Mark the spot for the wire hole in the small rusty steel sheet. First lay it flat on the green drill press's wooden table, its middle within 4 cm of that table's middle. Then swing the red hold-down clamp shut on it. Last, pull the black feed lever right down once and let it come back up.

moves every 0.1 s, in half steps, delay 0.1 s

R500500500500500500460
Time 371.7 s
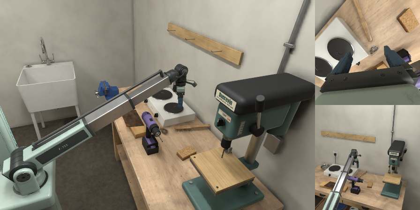C532 R547671532506600500492500400094e523623521

R487500505500504497460
R468498511501510493460
R441496519502518483460
R419496525502524477460
R396496529505530474460
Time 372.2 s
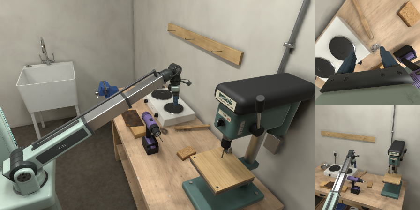C532 R538671535514599500483502401066e514623523

R386498528507534471464
R381502525510534469500
R379504521510534469500
R379506516512534467500
R382510513513534468500
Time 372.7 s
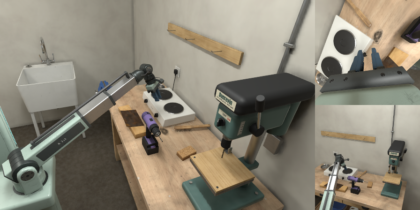C532 R508671542540592499457517411026e472627527

R379516510517532467500
R380520506520532467500
R378526501523532467500
R381530499524532465500
R382538494527532462500
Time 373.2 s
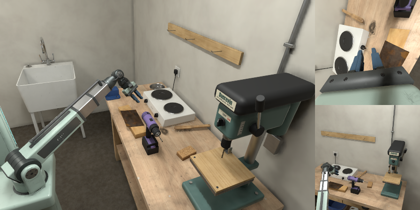C532 R477676543565576498444547432026e430640527

R388544491531530461500
R392556490537528458500
R402566488541528456500
R420568489541524459500
R440568491538520462500
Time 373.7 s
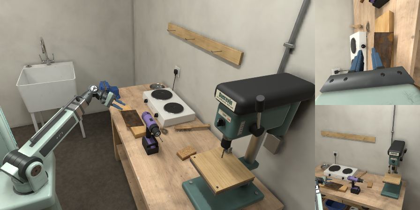C532 R449690541588547497455582466026e392666521

R461558491530514471500
R476542494522508479500
R487526496514506488500
R496510499
hold
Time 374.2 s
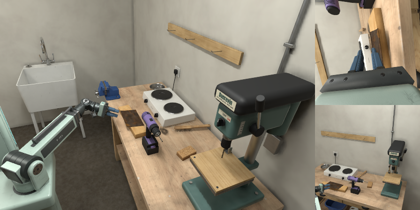C532 R441701539596528495471595489026e378687518

R500500500
hold
R504504504503496497500
R512510514505490491500
R518524522509486487500
R524538527512482484500
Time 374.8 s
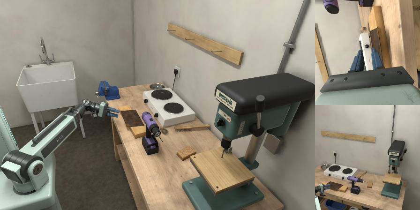C532 R443702540597526499474596490026e379689518

R521550522509484487500
R513560512505492491500
R509554503
R515538495500498500500
R524520489
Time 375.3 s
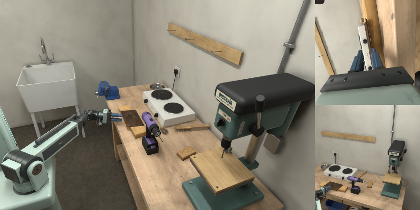C532 R447714545598516510485599494026e381704516

R528510488
R529506486
R526504486
R521502489
hold
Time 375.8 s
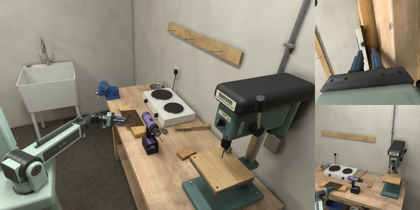C532 R454718541598517510484599494026e387706513

hold
R500498500500500500474
hold
R500500500
hold
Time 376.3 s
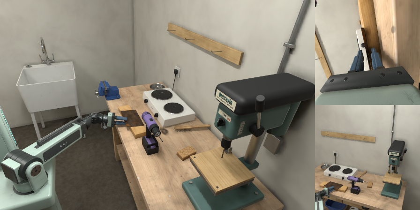C532 R455718541598517510484599494026e388706513

hold
hold
hold
hold
R500480500
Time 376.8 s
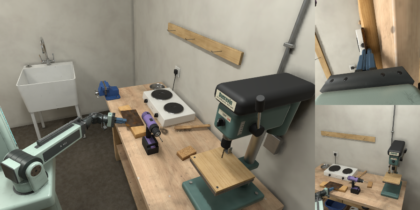C532 R455718541598517510484598493003e388706513

R500458500
R500432500
R500416500
R500410500
R500420500
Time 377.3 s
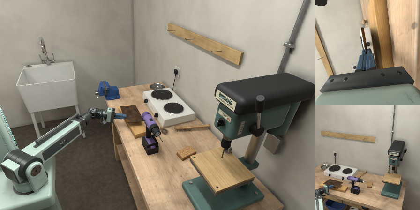C532 R455706541598518510483598493003e388696513

R501436501
R501456501
R500476500
hold
hold
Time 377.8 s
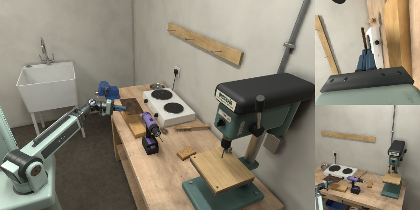C532 R455691541598518510483598493003e388685513

hold
R503476497
R507450493
R509420487503500497500
R513404480
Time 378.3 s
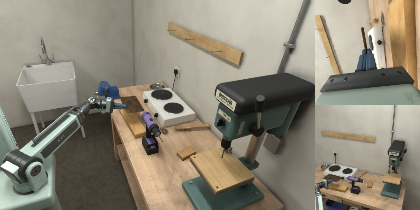C532 R456685540598518510483598493003e388681512

R520396470
R531398458
R542412446
R553424434501502499500
R564442423
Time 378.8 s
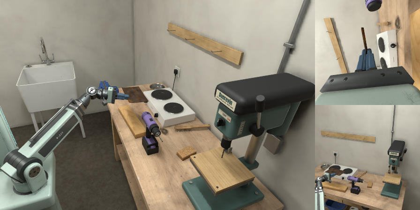C532 R464661530598517511483598493003e394661505

R569462420
R573476413
R569484414
R572490411
R572490411500502500500
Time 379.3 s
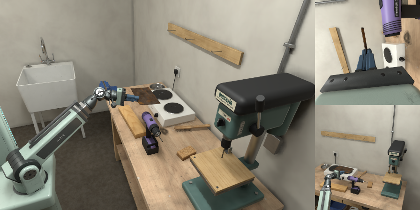C532 R484653506598518510483598494003e411653484

R570490407
R565490407
R562494404
R560496400501502499500
R556498399
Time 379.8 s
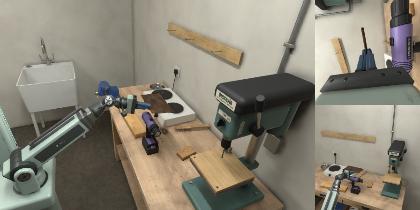C532 R500651483598518510482598493003e423652469

R552498401
R549500398
R546502395
R543504392
R539506391
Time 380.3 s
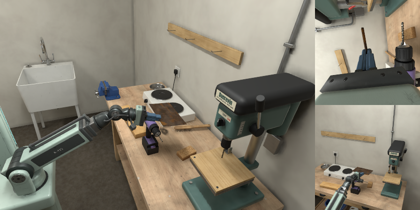C532 R513652456598519510482598493003e434652448

R536506394
R536506394
R539508394
R542510394
R543510392
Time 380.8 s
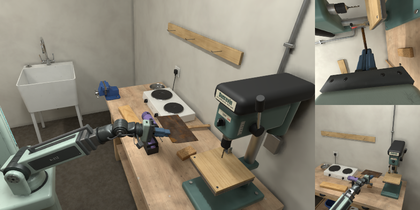C532 R523654428598519509482598493003e443653425

R543512398
R546514398
R547514399
R549518398
R552520398
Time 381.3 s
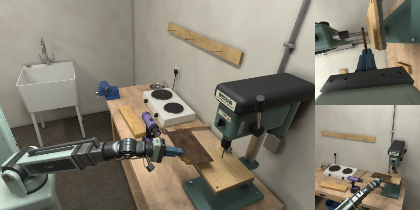C532 R535658402598518509482598493003e454656403

R551518408
R547518418
R536514435
R524510454
R511502480
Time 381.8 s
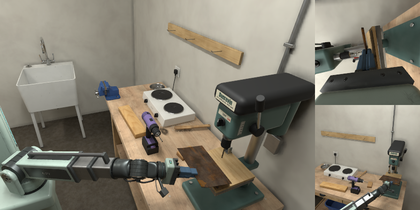C532 R547663380598519509482598493003e468659382

R504500493
hold
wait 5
R500498503
hold
hold
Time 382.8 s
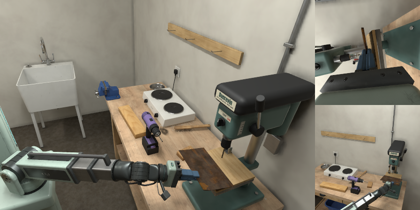C532 R548663379598519509482598493003e468659381

hold
R514506505
R530516512
R539522517
R535524516
R524524512
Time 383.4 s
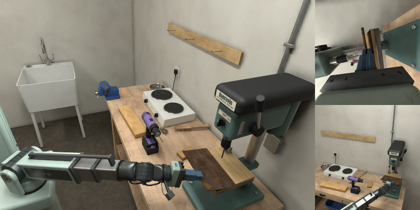C532 R552666381598519509482598493003e473662383

R512524505500500500517
R503514503
hold
hold
hold
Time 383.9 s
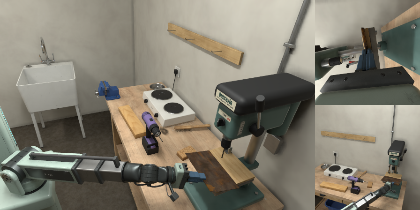C532 R556671383598519509482598493003e476666384

hold
hold
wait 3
R500502497
hold
hold
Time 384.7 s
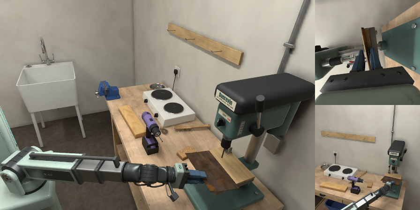C532 R556671382598519509482598493020e476666384

hold
R480500492
R463498490499496501500
R465492503499488510500
R484486520501478520500
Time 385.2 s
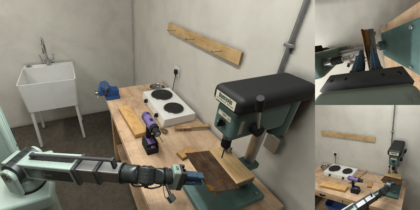C532 R551671381597520511481598492020e472664382

R494482530498474526500
R500484533498474526500
R507488528499480518500
R516492523500486511500
R528498520500492506500
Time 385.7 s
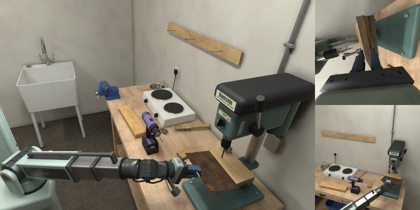C532 R550667388589537528466593487020e477654379

R536500517
R540500516
R540500516
R537502516
R533502512
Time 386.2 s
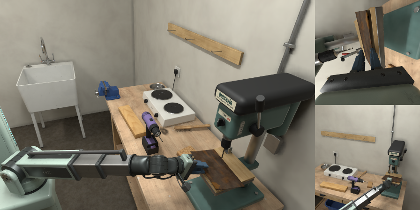C532 R559666392587539531464592486020e486652381

R519500506
hold
R501500501
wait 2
R500500500
R496490502500500500480
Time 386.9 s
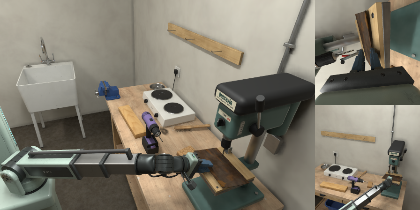C532 R563667394587539531464592486020e490652382

R489470500500502500500
R483456512501508501500
R484454532503520506500
R489462553504530507500
R494470560504534507500
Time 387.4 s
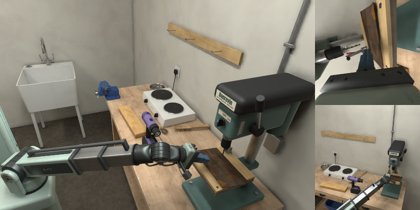C532 R560658398588541523460591491000e487644388

R497476562504536507500
R497478562504538507500
R501478564504538507500
R508480559502536507500
R523482560500538506500
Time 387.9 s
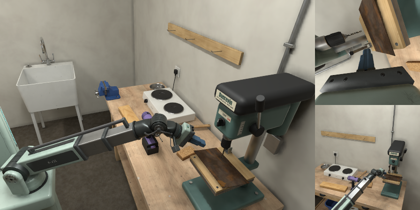C532 R559652414589546496454589508000e485636415

R535486557497538506500
R551490553494538503500
R568492550492538503500
R585496547487536502500
R593498541485532502500
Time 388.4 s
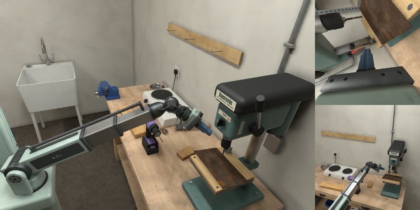C532 R575649430579548462456588519000e507631448

R592502534485528502500
R593504529485528502500
R587504515487524502500
R570506492490516502500
R554508471494510500500
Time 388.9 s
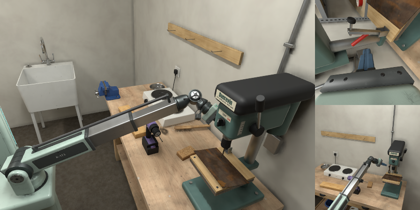C532 R596649435568543441459589518000e531632463

R541510456497504500500
R532512451
R524510457
R516506474
R508502488
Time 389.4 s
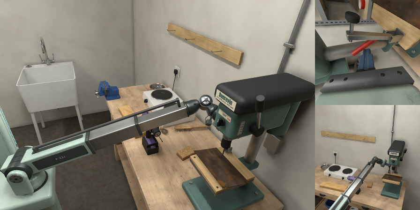C532 R605652425566542438459590517000e543635457

hold
hold
hold
R484490493
R467480486
R453478480
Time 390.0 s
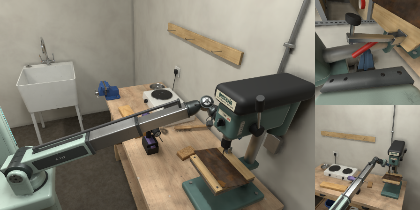C532 R603651423566542438459590517000e541634454

R448482479
R445490479
R444498478
R447510478
R448518479
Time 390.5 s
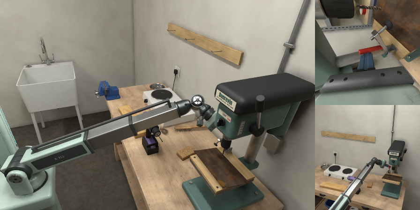C532 R591648419566542438459590518000e530632450

R457522482
R467522486
R483514492
hold
hold
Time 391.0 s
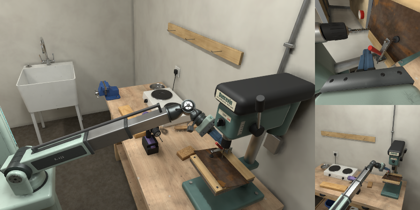C532 R582653414566542438459590517000e520637447

hold
R492488517
R480474533500500500540
R465458547504500498500
R452450543511498497500
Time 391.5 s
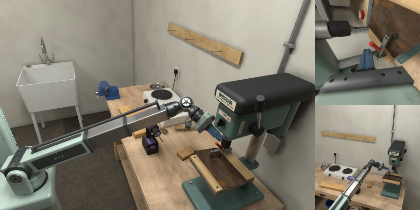C532 R579649419566542438459590518000e518634450

R440450523522494494500
R436460492529490489500
R434466477534488488500
R435468473535488489500
R437468474535490489500
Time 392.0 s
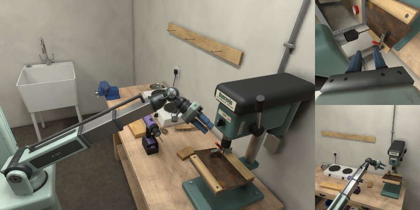C532 R563638420574549454464586535039e501622445

R440466471535490489500
R444462469535490489500
R455458466535490492500
R463452460537492496500
R473446456537494499500
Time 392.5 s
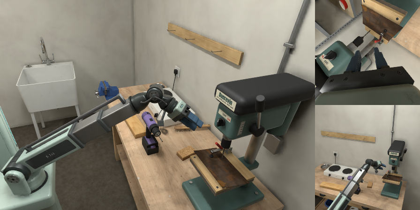C532 R549628412581554477467574558040e482612427

R484442450537494502500
R495436446537494504500
R506432443536496509500
R516428441536496511500
R525426438535496516500
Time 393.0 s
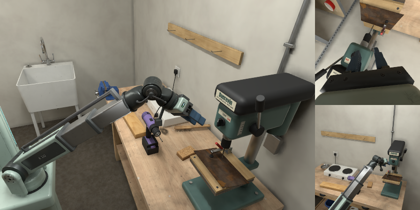C532 R547612399580561500462550578040e480595404

R530426438533498517500
R536426438533498517500
R536424438533498517500
R536424438532496516500
R535422439532496516500
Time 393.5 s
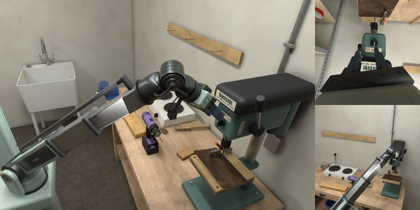C532 R555592383570569521455519587040e495571379

R536422438533498517500
R536422441533498517500
R542424441533498517500
R546430447530498515500
R559458475520498511500
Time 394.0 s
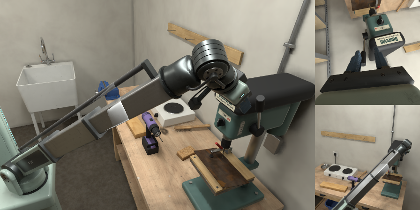C532 R566571366558568545452483586040e515547348

R564490508512498505500
R559516525
R539528526
R528532523
R522528520
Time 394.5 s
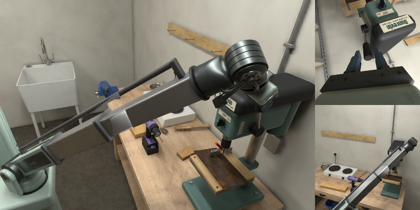C532 R578573370555567549452477585040e527548348

R512514511
hold
hold
R500500500500500500460
hold
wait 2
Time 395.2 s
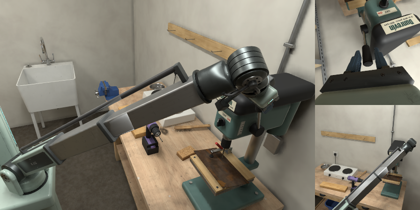C532 R580575372556567549452478585040e530552351

hold
hold
R497502500
R484510496504498496500
R467524488505494491500
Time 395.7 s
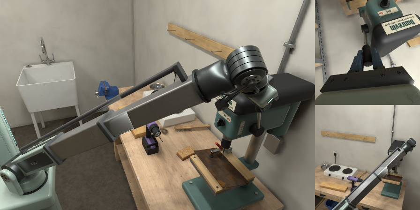C532 R580576371557567547453480586026e528552351

R451542482507492487500
R443556479507492484500
R440570479506490481500
R444580481506490481500
R454586485505490480500
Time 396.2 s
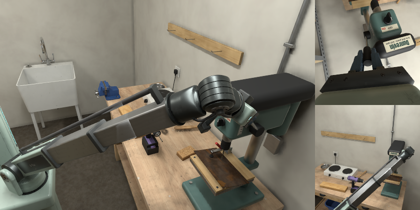C532 R569586367565556550447487584025e513567346

R461590489505490480500
R471596493503490479500
R481598496502492480500
R493602502502492480500
R503602506501492479500
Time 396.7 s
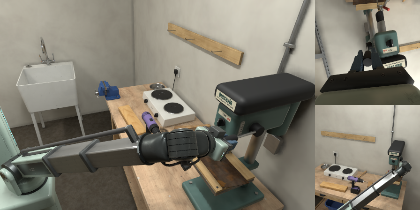C532 R561607363575539553443499582024e498597343

R514600508498494479500
R523598513498494479500
R536596517499494480500
R542588520499496480500
R550580522499498480500
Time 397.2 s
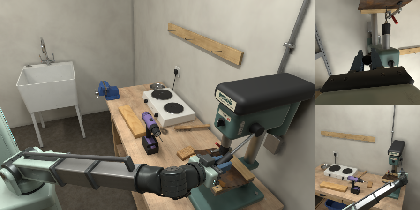C532 R564630364582521553445511583025e496628345

R553572522499500483500
R546552521500500489500
R539536517500500492500
R533526517500502494500
R530522515500502494500
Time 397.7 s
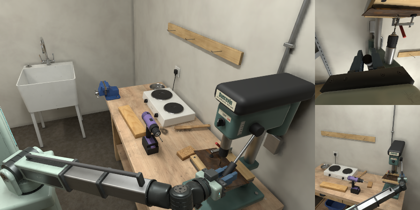C532 R574645368586506551449519584026e503649349

R520510511
hold
hold
R503498506496498507500
R487482499496496513500
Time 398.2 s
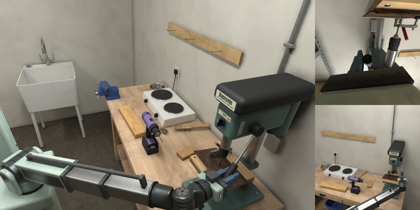C532 R576647369586503551450520584026e504652350

R467460491495494520500
R454438487497492524500
R454426487498494526500
R459418489498496526500
R469416493498496526500
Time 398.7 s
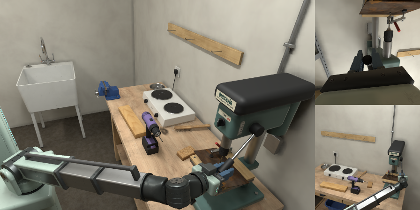C532 R566635365582519554444513582026e498633345

R474410495500496527500
R484410499500498527500
R493410502500498527500
R503406506500500527500
R512406508500500527500
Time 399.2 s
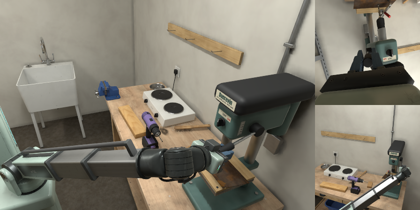C532 R561612364574538555441499581026e498603342

R522404512499500524500
R530410515499502524500
R539416517501500523500
R546420521504500523500
R552428524502500521500
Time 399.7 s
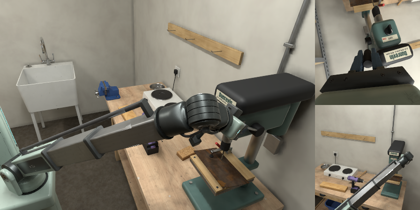C532 R567590366565557550447487584025e511571346

R553438522502500518500
R545454520503498514500
R530468515507498510515
R517480508507496504513
hold
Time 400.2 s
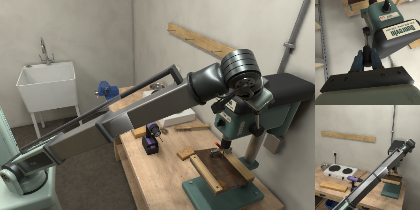C532 R579577371557569546454481587025e528553352

R499494501
hold
R500500500504498498500
hold
hold
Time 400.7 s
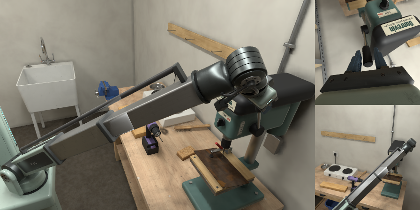C532 R580576371556567549452478585038e529552351

hold
R488486489
R474470478500500500540
R452454463500500500540
R441452458500500500540
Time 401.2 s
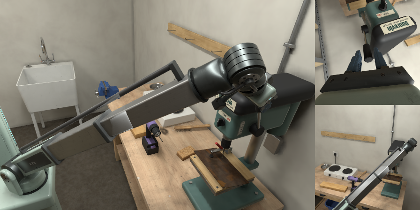C532 R576572368556567549452478585038e527549348

R426462453500500500540
R426478462500500500540
R435488470500500500540
R457494482500500500539
R478498491
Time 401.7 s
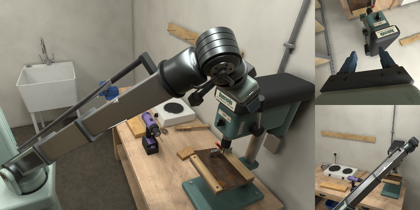C532 R558564358556567549452478585073e509542339

hold
R500500500
hold
hold
hold
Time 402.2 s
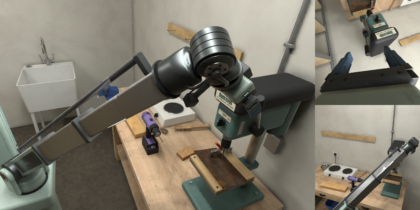C532 R557564358556567549452478585094e508542338

hold
hold
hold
hold
hold
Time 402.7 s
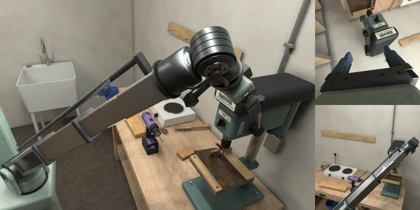C532 R557564358556567549452478585094e508542338

done
